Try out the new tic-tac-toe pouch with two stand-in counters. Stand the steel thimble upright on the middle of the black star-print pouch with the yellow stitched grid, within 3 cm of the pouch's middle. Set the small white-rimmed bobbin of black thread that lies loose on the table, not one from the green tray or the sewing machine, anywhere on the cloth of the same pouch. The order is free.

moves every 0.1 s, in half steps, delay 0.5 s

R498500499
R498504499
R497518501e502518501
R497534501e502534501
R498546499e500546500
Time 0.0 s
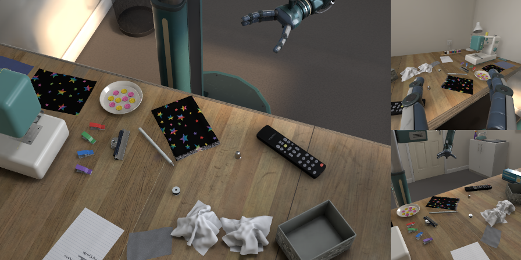C554 R539756519421508439439491578106t500437622i510562623m490562623e598696551

R498552499e498552499
R498552499e498552499
R498546499e500546500
R497532501e502534501
R497516501e504516500
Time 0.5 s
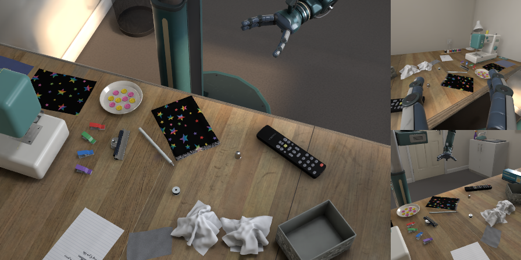C554 R539761519421508439439491578106t500437622i510562623m490562623e598700551

Re503504499
hold
hold
hold
R492500489504502500500t500502500i500498500m500498500
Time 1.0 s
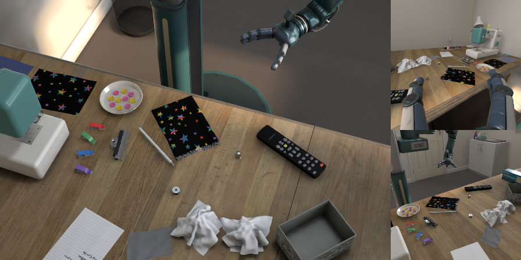C554 R539773519421507439439491578106t500437622i510562623m490562623e598713551

R483502479510504498500t500511500i500489500m500489500
R474504466518508495500t500512500i500488500m500488500
R465506453524510491500t500510499i500490499m500490499
R458506443527514486500t500508499i500490499m500490499
R456508438526516481500t500506500i500489500m500489500
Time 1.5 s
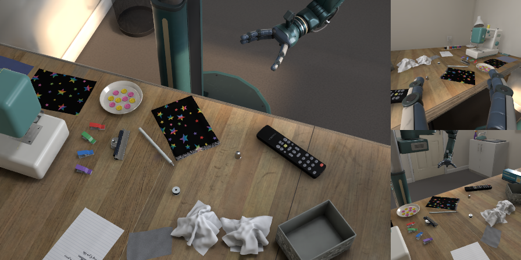C554 R539773518421508439439491578106t500437622i510562623m490562623e598713551

R454510434524514478500t500506500i500488500m500488500
R452510433521512474500t500506500i500488500m500488500
R446512428519508474500t500507500i500488500m500488500
R442516422517504473500t500508500i500488500m500488500
R441518419515500472500t500508500i500489500m500489500
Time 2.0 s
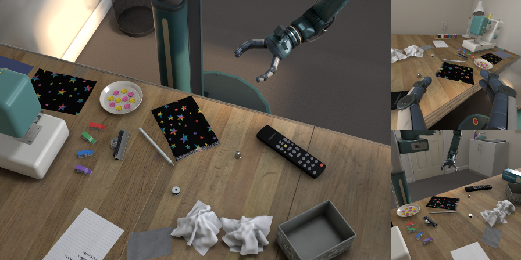C554 R530775507417526451446479582079t500452622i510546623m490546623e590706532

R441520419513494473500t500509500i500495500m500495500
R440522421511488476500t500509500i500496500m500496500
R440524421508484479500t500511500
R443524420506478483500t500505499i500494499m500494499
R444526423507472486500t500503500i500499500m500499500
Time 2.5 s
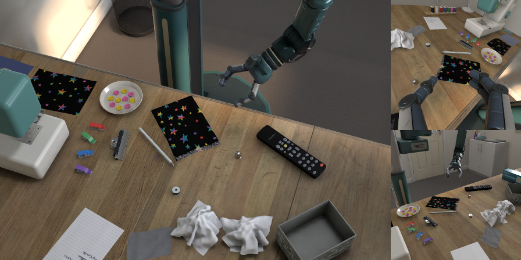C554 R516780487423554466448476582052t500462622i510528623m490528623e564693507

R444528423506468487500t500505499i500497499m500497499
R445530425504466491500t500513497i500492498m500492498
R451530430503464495500t500502500i500499500m500499500
R456530438501462498500i500503501m500503501
R463526447502466501500
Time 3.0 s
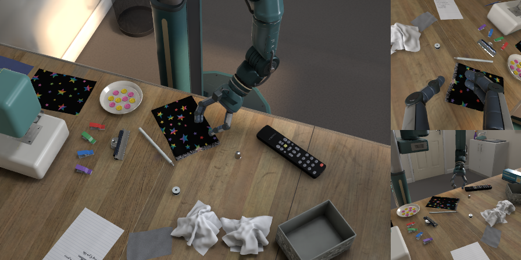C554 R499786464439570463433480572033t500474622i510521623m490521623e534689495

R473522459501472503500
R484516473499478502500i500502500m500502500
R492510485499486502500
R496504494
hold
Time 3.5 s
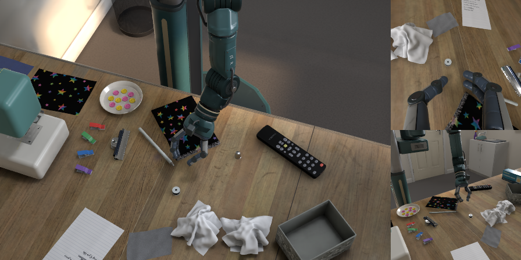C554 R485795445457575450414481546027t500478622i510520623m490520623e511696492

hold
hold
hold
R504498502
hold
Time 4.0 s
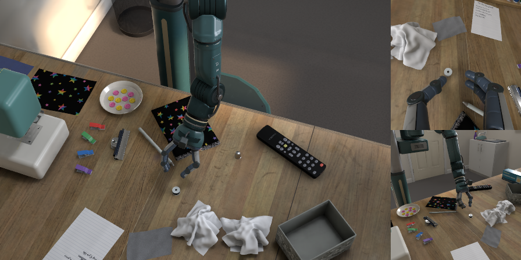C554 R481798439462574445408479534031t500477622i510522623m490522623e503702492

R504498502500498500500
hold
R501498503
hold
R501500498
R501504489
R500512480
R501522474
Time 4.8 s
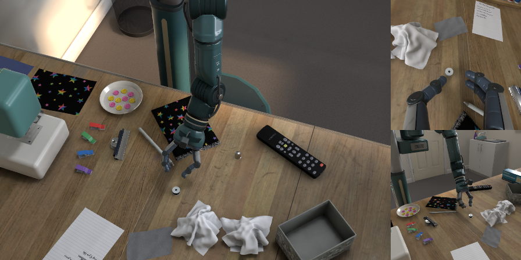C554 R482798439463575445408479533031t500477622i510522623m490522623e503702492

R501530474
R500534482
R500530491
R500526496
R500518500
R500512500
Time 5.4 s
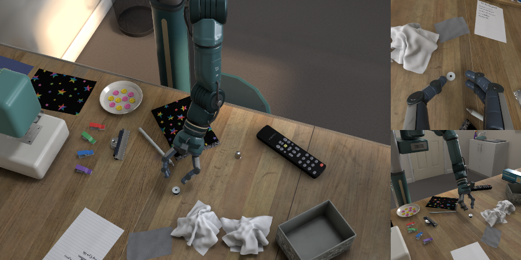C554 R481801435463575445408479533031t500477622i510522623m490522623e504707492

R502506501
hold
hold
hold
R499498502t500507500i500492500m500492500
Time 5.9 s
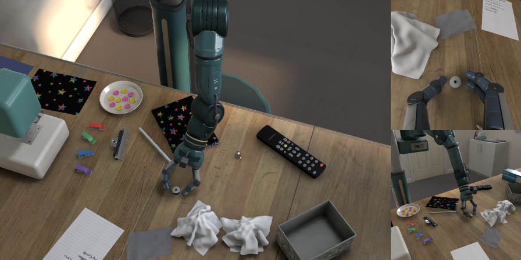C554 R481809432463575445408479533031t500477622i510522623m490522623e505717493

Rt500511500i500488500m500488500
Rt500511500i500488500m500488500
Rt500503499i500497499m500497499
Rt500505498i500498499m500496498
Rt500508496i500497498m500493497
R502500501t500507497
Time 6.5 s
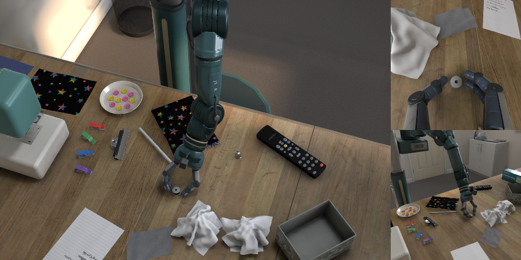C554 R481810432463575445408479533024t500481622i510519623m490519623e505718493

Rt500507497i500496498m500491497
Rt500507498i500497499
hold
Rt500506498
hold
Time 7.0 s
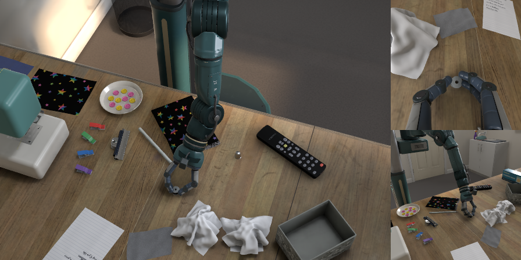C554 R481810432463575445408479533011t500487621i510510622m490515623e505718493

hold
R502488505
R504474511
R508458526
R513448544
R524450567
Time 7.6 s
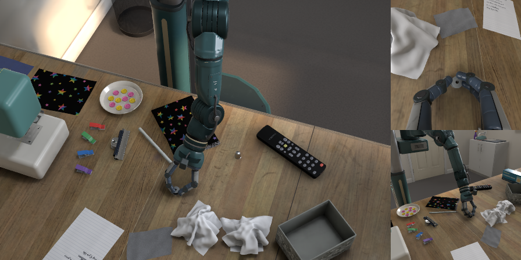C554 R481810432463575445408479533009t500487621i510507620m490515623e505718493

R530460587
R533476599
R536494601e534482516
R534510596
R528522586
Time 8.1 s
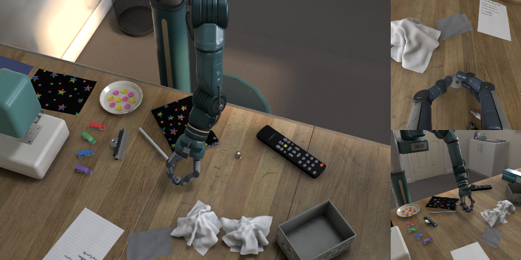C554 R483802437463574444408479533009t500487621i510507620m490515623e505707492

R525532569
R519540553
R513540537
R507536523
R504526511
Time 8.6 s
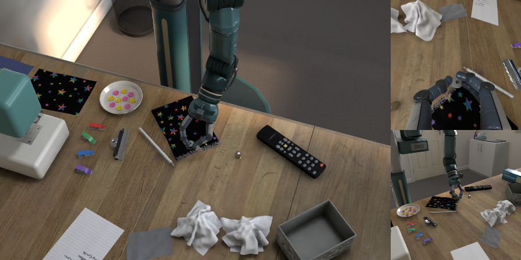C554 R492797462463574444408480533009t500487621i510507620m490515623e513697495

R502516505
R503508504
hold
hold
hold
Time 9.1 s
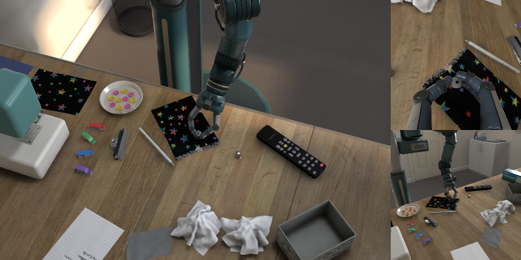C554 R496807475463574444408479533009t500487621i510507620m490515623e520708496

Rt500503499m500495498
Rt500501500m500499500
R500498500t500498500i500502500m500501500
Rt500497500i500503500m500503500
Rt500496500i500505501m500504500
Rt500493500i500510501m500507500
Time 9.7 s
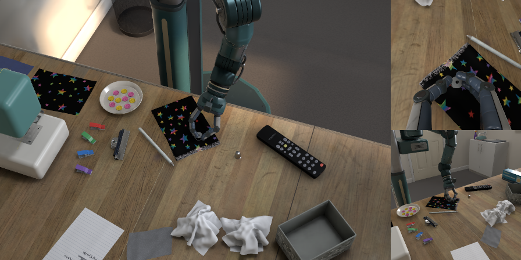C554 R496809475463575444408479533009t500487621i510507620m490515623e521711496

Rt500493500i500511502m500504500
hold
Ri500506501
hold
hold
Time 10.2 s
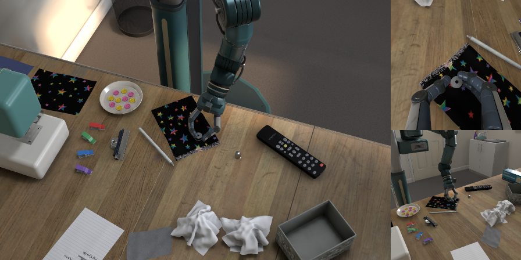C554 R496809475463575445408479533017t500483622i510510621m490519624e521711496

hold
R501488503
R504474502i500501501
R512454497
R526442492
R549444485502492501500
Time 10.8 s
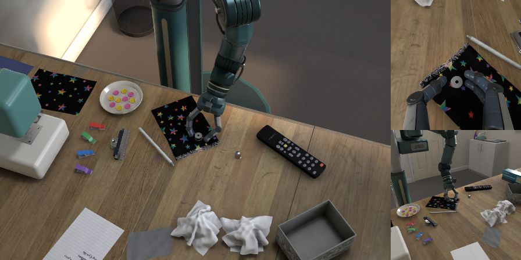C554 R496809475463575445408479533030t500477622i510521623m490522624e521711496

R571454480504484502500
R583476475503478504500
R585496474505474504500
R575510476505478503500
R562518481502484501500
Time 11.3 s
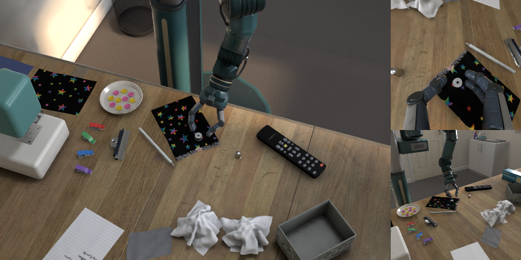C554 R499800474463575444408479533031t500477622i510523623m490522624e524701496

R541518488500490500500
R522512495
R510506498
R504502502
hold
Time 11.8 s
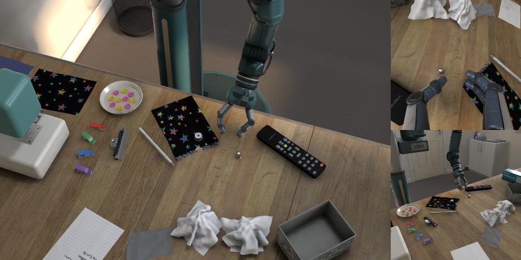C554 R520796467472576441404476514031t500477622i510522623m490522624e537695498

hold
hold
hold
hold
R497498501
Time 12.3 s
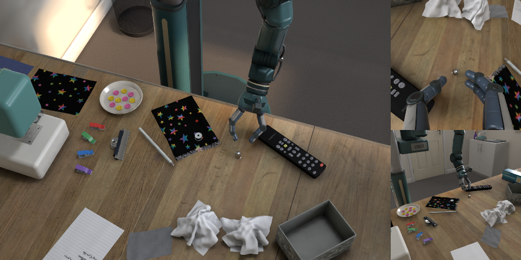C554 R526799465475576440403476510031t500477622i510522623m490522624e541698499

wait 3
R494504493
R489510481
R485522475
R485532475
R490532484
R497528492
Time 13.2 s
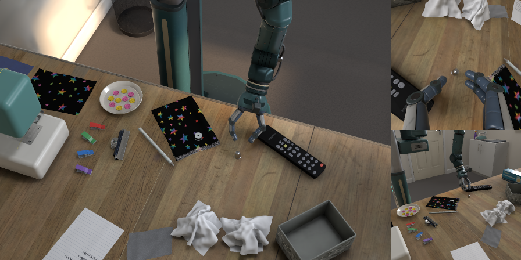C554 R526799465475576440403476510031t500477622i510522623m490522624e541698499

R501522498
R500514500
R499506502
hold
hold
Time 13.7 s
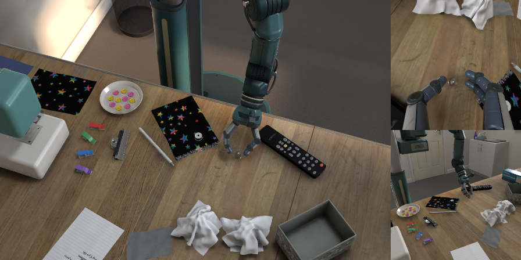C554 R522806459475576440403476510031t500477622i510522623m490522624e536705496

Rt500503501i500495500m500495500
R502500501t500511501i500487500m500487500
Rt500511500
R499500502t500503499i500497499m500497499
Rt500507498i500494498m500494498
Rt500510496i500492497m500492497
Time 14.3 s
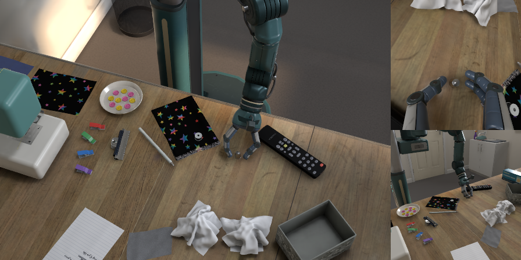C554 R523809459475576440403476510030t500477622i510522623m490522624e535708496

hold
Rt500497501i500502501m500502501
R499498502t500498502i500501501m500501501
Rt500496503i500503502m500503502
Rt500500501i500499500m500499500
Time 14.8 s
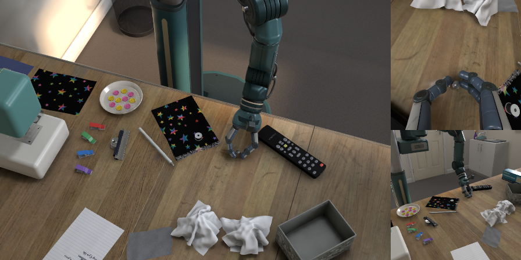C554 R523809459475576440403476510008t500488621i510511623m490511623e535709496

Rt500505498i500496499m500496499
Rt500499500i500501500m500501500
Rt500498501i500502501
hold
hold
hold
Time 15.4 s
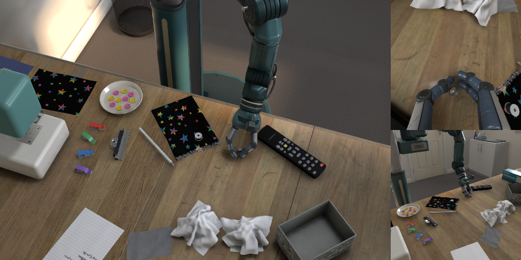C554 R523809459475576440403476510003t500490622i510508623m490508623e535708496

hold
hold
Rt500497500i500504500m500503500
Rt500488500i500512500m500512500
Rt500489500m500511500
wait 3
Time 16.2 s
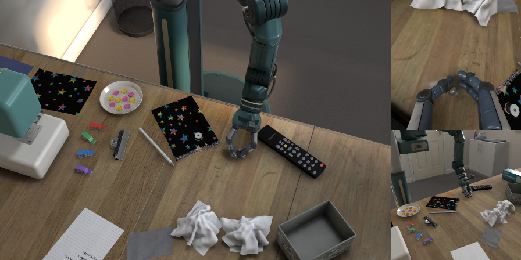C554 R523809459475576440403476510005t500490622i510509623m490509623e535708496

hold
R503500508
R506500516
R508498517
R507498514
R502498510
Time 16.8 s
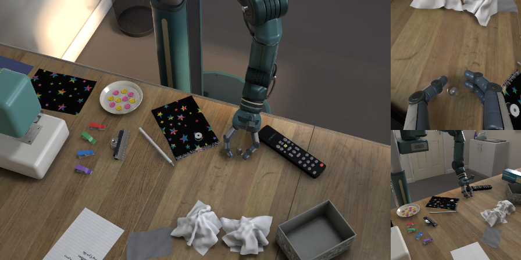C554 R523809459475576440403476510027t500478622i510521623m490520623e535708496

R500500504
hold
hold
R501498503t500503500i500496500m500497500
R502498505t500511500i500488500m500489500
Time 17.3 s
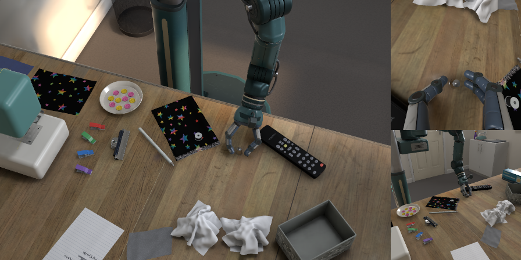C554 R524809462475576440403476510027t500479622i510521623m490521623e537708497

Rt500503499i500497499m500498500
Rt500507498i500495498m500495499
Rt500505500i500495500m500495500
Rt500503501i500497501m500496501
Ri500497501m500499501
Rt500501499i500500499m500498499
Rt500505497i500498498m500495497
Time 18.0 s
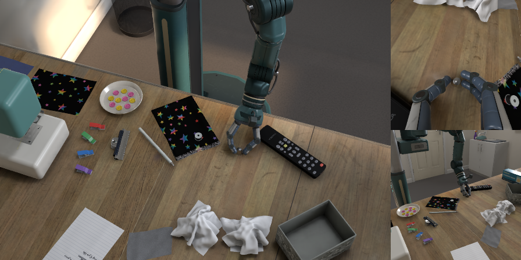C554 R524809462475576440403476510015t500485622i510514623m490515623e538708497

Rt500508496i500495498m500493497
Ri500496498
Rm500493498
R499496502i500498499m500492497
R498488504
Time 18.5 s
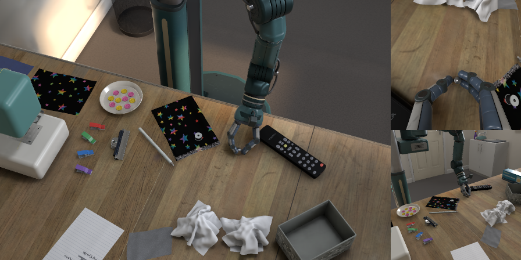C554 R524809462475576440403476510010t500488622i510511623m490513624e538708497

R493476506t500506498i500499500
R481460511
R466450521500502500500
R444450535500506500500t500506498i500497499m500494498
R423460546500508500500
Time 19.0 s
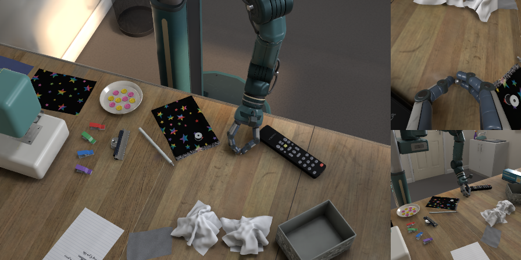C554 R524809462475576440403476510006t500490621i510508621m490513623e538708497

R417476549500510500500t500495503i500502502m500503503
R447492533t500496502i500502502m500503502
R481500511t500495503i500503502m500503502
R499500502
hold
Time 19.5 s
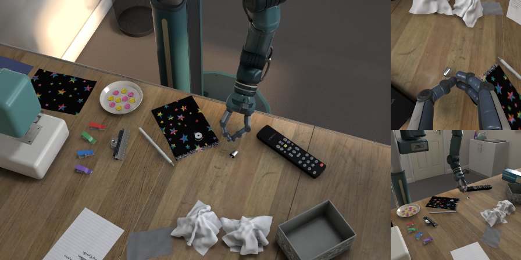C554 R516799467474576441404476511000t500495619i510507621m490506620e533698497

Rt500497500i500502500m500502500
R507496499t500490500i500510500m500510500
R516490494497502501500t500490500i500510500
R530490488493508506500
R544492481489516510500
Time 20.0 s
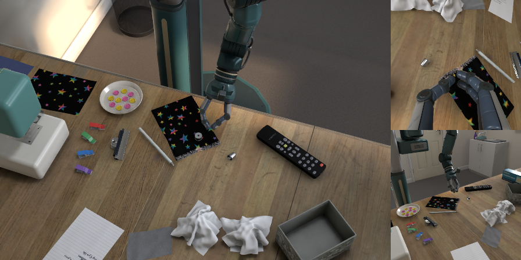C554 R505796474472577442404476516003t500491622i510508623m490509623e525696496

R553498476485522513500
R558506474483526516500
R553512476483524516500
R546516482485520513500
R529518489489516510500
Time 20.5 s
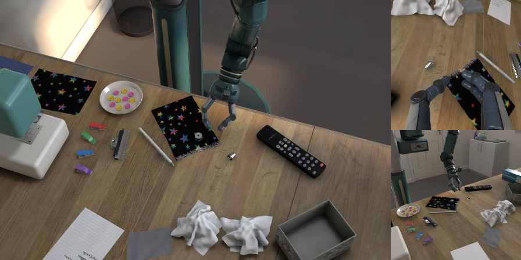C554 R508794472469575441405475519022t500481622i510517623m490518623e530695497

R515518496493510506500
R507512499
hold
hold
hold
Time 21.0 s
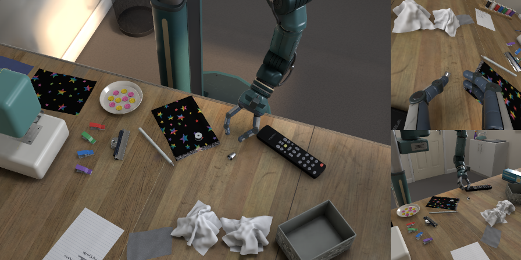C554 R522796465447561440415467542024t500480622i510519623m490519623e551704500

hold
hold
hold
hold
R497500501
R494506495
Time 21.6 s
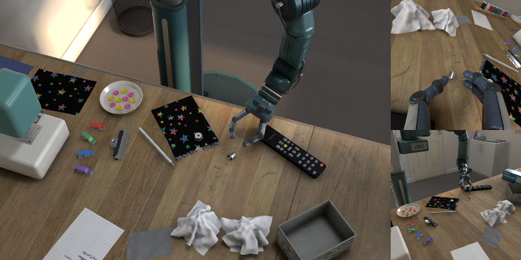C554 R524799464443558441418467546024t500480622i510519623m490519623e554709501

R490514489
R484524482500498500500
R483532481
R486532487498496499500
R493526492
R496518498500498500500
R497512501
R500506500
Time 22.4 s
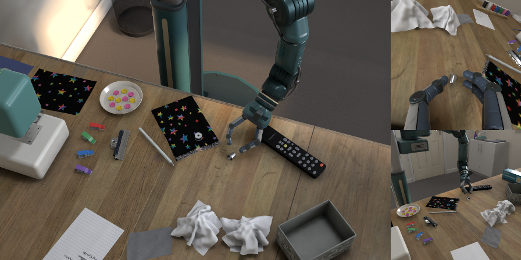C554 R521804461443558441418466546024t500480622i510519623m490519623e551713500

hold
hold
R499502502t500504500i500496500m500496500
R498504504i500490500m500495500
R498504504t500504500i500495500m500495500
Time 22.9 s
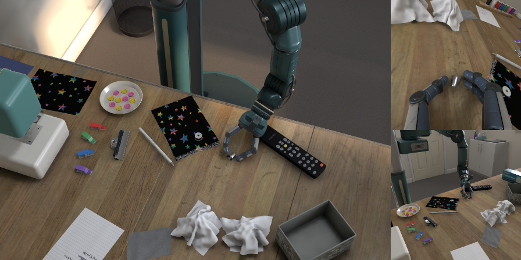C554 R520809459444557440417466545024t500480622i510519623m490519623e547720500

Rt500504501i500495500m500495500
Rt500504501i500496500m500495500
Rt500504500m500495500
Rt500502499i500498499m500497499
Rt500505497i500497498m500495497
R499502502t500507496i500495497m500493496
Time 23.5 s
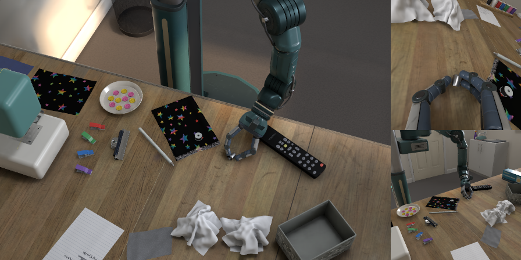C554 R520810459445557439417467545013t500486622i510513623m490514623e547720501

Ri500496498m500493497
Rt500507497i500496499m500492497
hold
Rm500491497
hold
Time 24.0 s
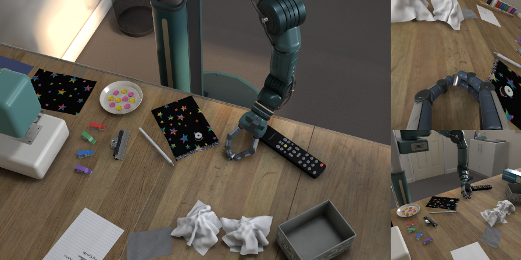C554 R520810459445557440417467545007t500489622i510509622m490512623e547721501

hold
R499498502
R499494502
R499492502
R499488502t500504499i500502501m500493498
R499486502
R499486502
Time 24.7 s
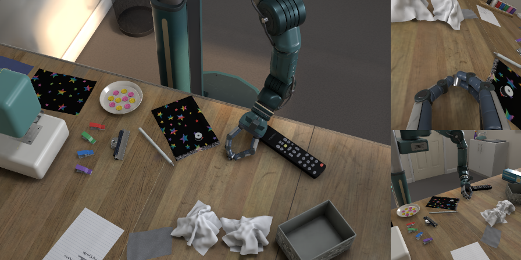C554 R520810459444557440417466545006t500489621i510508622m490512623e547721501

R499488502i500498499
Rt500502499i500499500m500495498
R499496502
hold
hold
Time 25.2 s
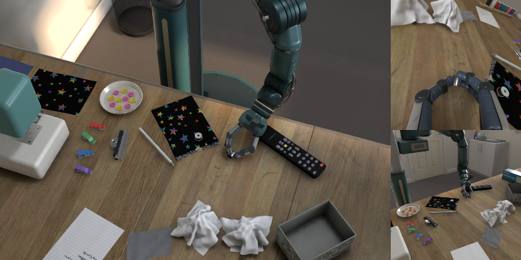C554 R520808459445557440417467545006t500489621i510508622m490512623e547718500

hold
R498488504
R496478505501500498500
R489472510504504491500
R481468513509506485500
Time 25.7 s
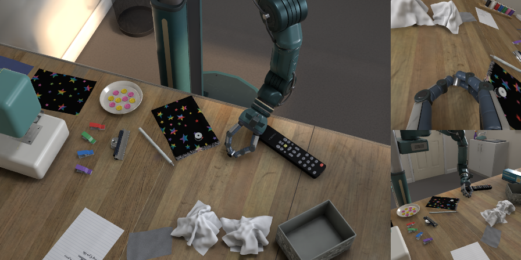C554 R520807459445557440417467545007t500488622i510507622m490512623e547717500

R474472517515508478500
R474478519516512475500
R474482519517512473500
R474486519520512472500
R474488519521512470500m500495498
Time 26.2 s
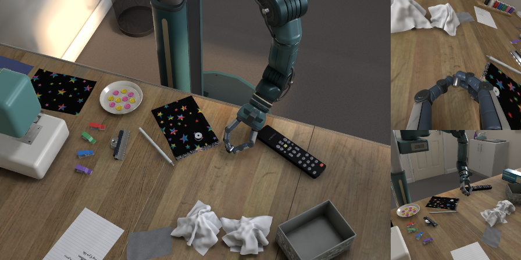C554 R518802460446561442416469545007t500488622i510507622m490512623e546712498

R474490519518512471500
R474492519518510471500
R474494519518510471500
R474496519518512471500t500504499
R474496519518512471500t500503499
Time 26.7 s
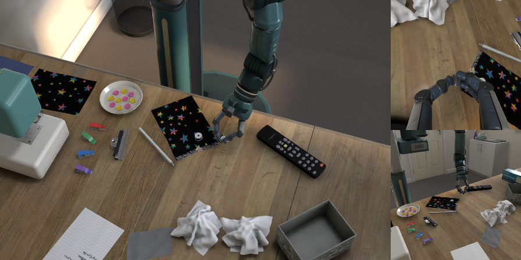C554 R511798465459582459415483550007t500488622i510507622m490512623e534695495

R474498519521510470500
R475498515518510471500
R481500511515510474500
R482502514512508479500
R483502516513506482500
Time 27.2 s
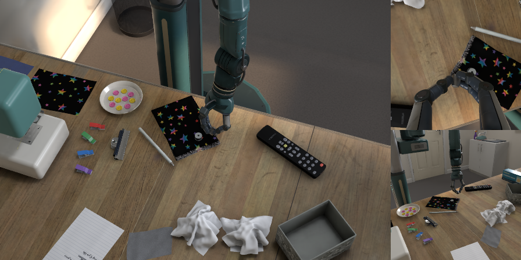C554 R504796470480595477418497557006t500488622i510507622m490512623e516686494

R478504518517508479500
R472506522518510475500
R470506521516510475500
R470508521516510475500
R470512521516508476500
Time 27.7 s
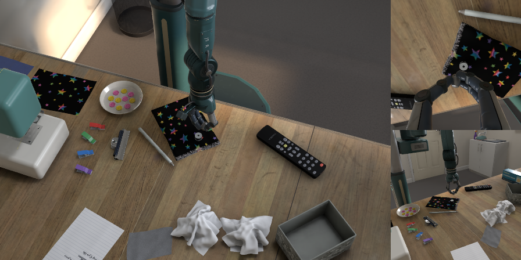C554 R499797474503600492424508564007t500488622i510507622m490512623e501684494

R472516522514508480500
R473524520509506485500
R475530521504504491500
R481532517
R489530510
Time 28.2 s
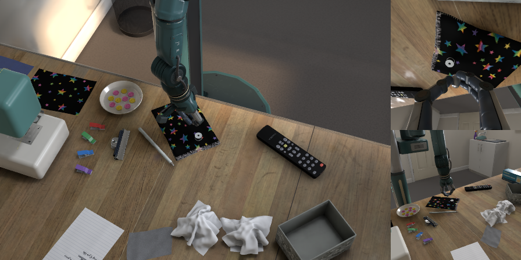C554 R491799480526596506433513573007t500488622i510507622m490512623e487690496

R497522505
R501514503
R500508500
hold
hold
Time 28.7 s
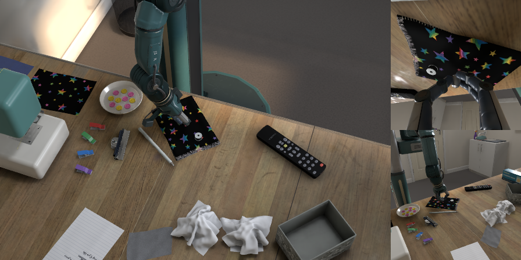C554 R485806485536593511437515576007t500488622i510507622m490512623e476700500

hold
R504498502
Rt500502499m500497499
Rt500501500m500499500
Rt500499500i500501500m500501500
Rt500497500i500503500m500503500
Rt500496500i500505500m500504500
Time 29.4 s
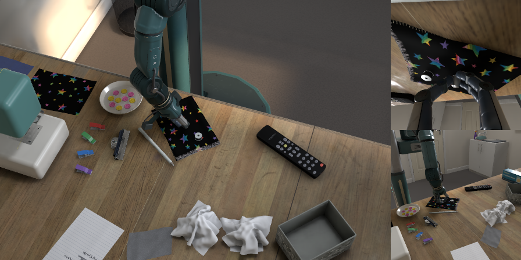C554 R484809485536593511437515576007t500488622i510507622m490512623e475704500

Rt500494500i500509501m500506500
Rt500491500i500513501m500508500
Rt500492500i500511501m500507500
Ri500508500
hold
Ri500503500
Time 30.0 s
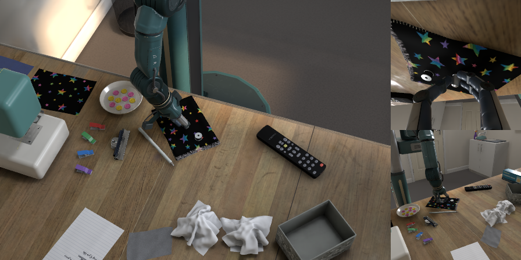C554 R484809485536593511437515576012t500486622i510509622m490515623e475704500

Ri500503500
R502494501
R502482501i500502501
R499466502
R496442500i500499500
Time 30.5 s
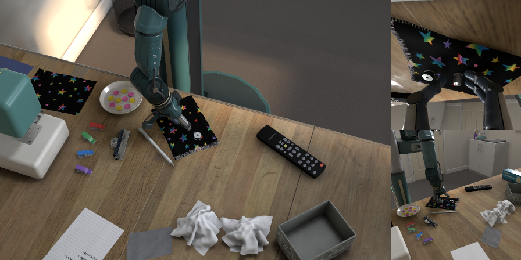C554 R484809485536593511437515576032t500476622i510522623m490523623e475703500

R490422498
R479414492
R473422492
R477444493
R485468495
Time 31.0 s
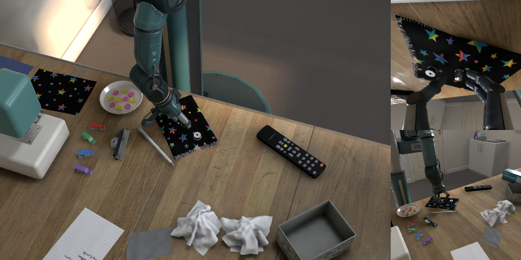C554 R484805485536593511437515576034t500476622i510525623m490523623e475700500

R493488497
hold
hold
hold
hold
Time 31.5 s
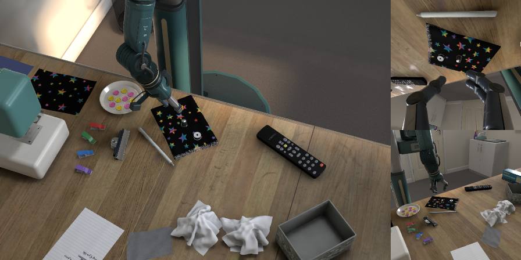C554 R478786484535593511437515576033t500476622i510524623m490523623e474684504

hold
R504498502
R506498501
hold
R504500502
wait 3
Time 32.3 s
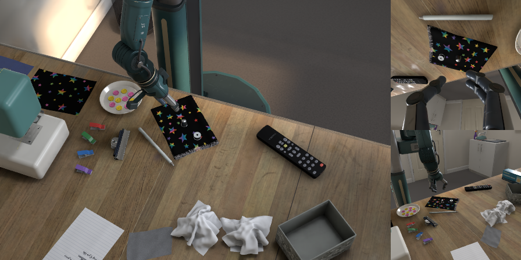C554 R477784483536593511437515576033t500476622i510524623m490523623e474683504

hold
hold
hold
hold
hold
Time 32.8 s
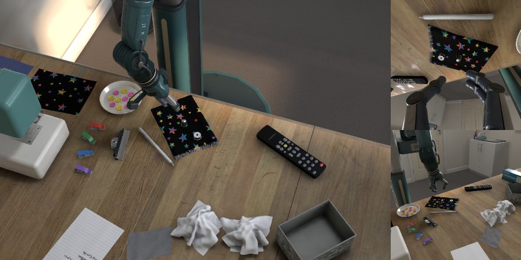C554 R477784483536593511437515576033t500476622i510524623m490523623e474683504

hold
hold
hold
hold
hold
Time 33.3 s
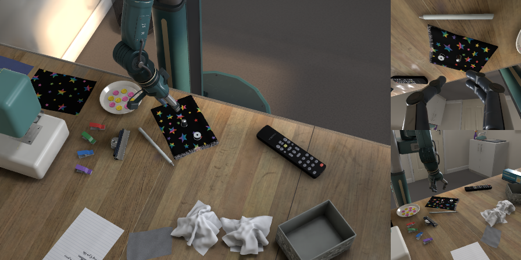C554 R477784483536593511437515576033t500476622i510524623m490523623e474683504

done
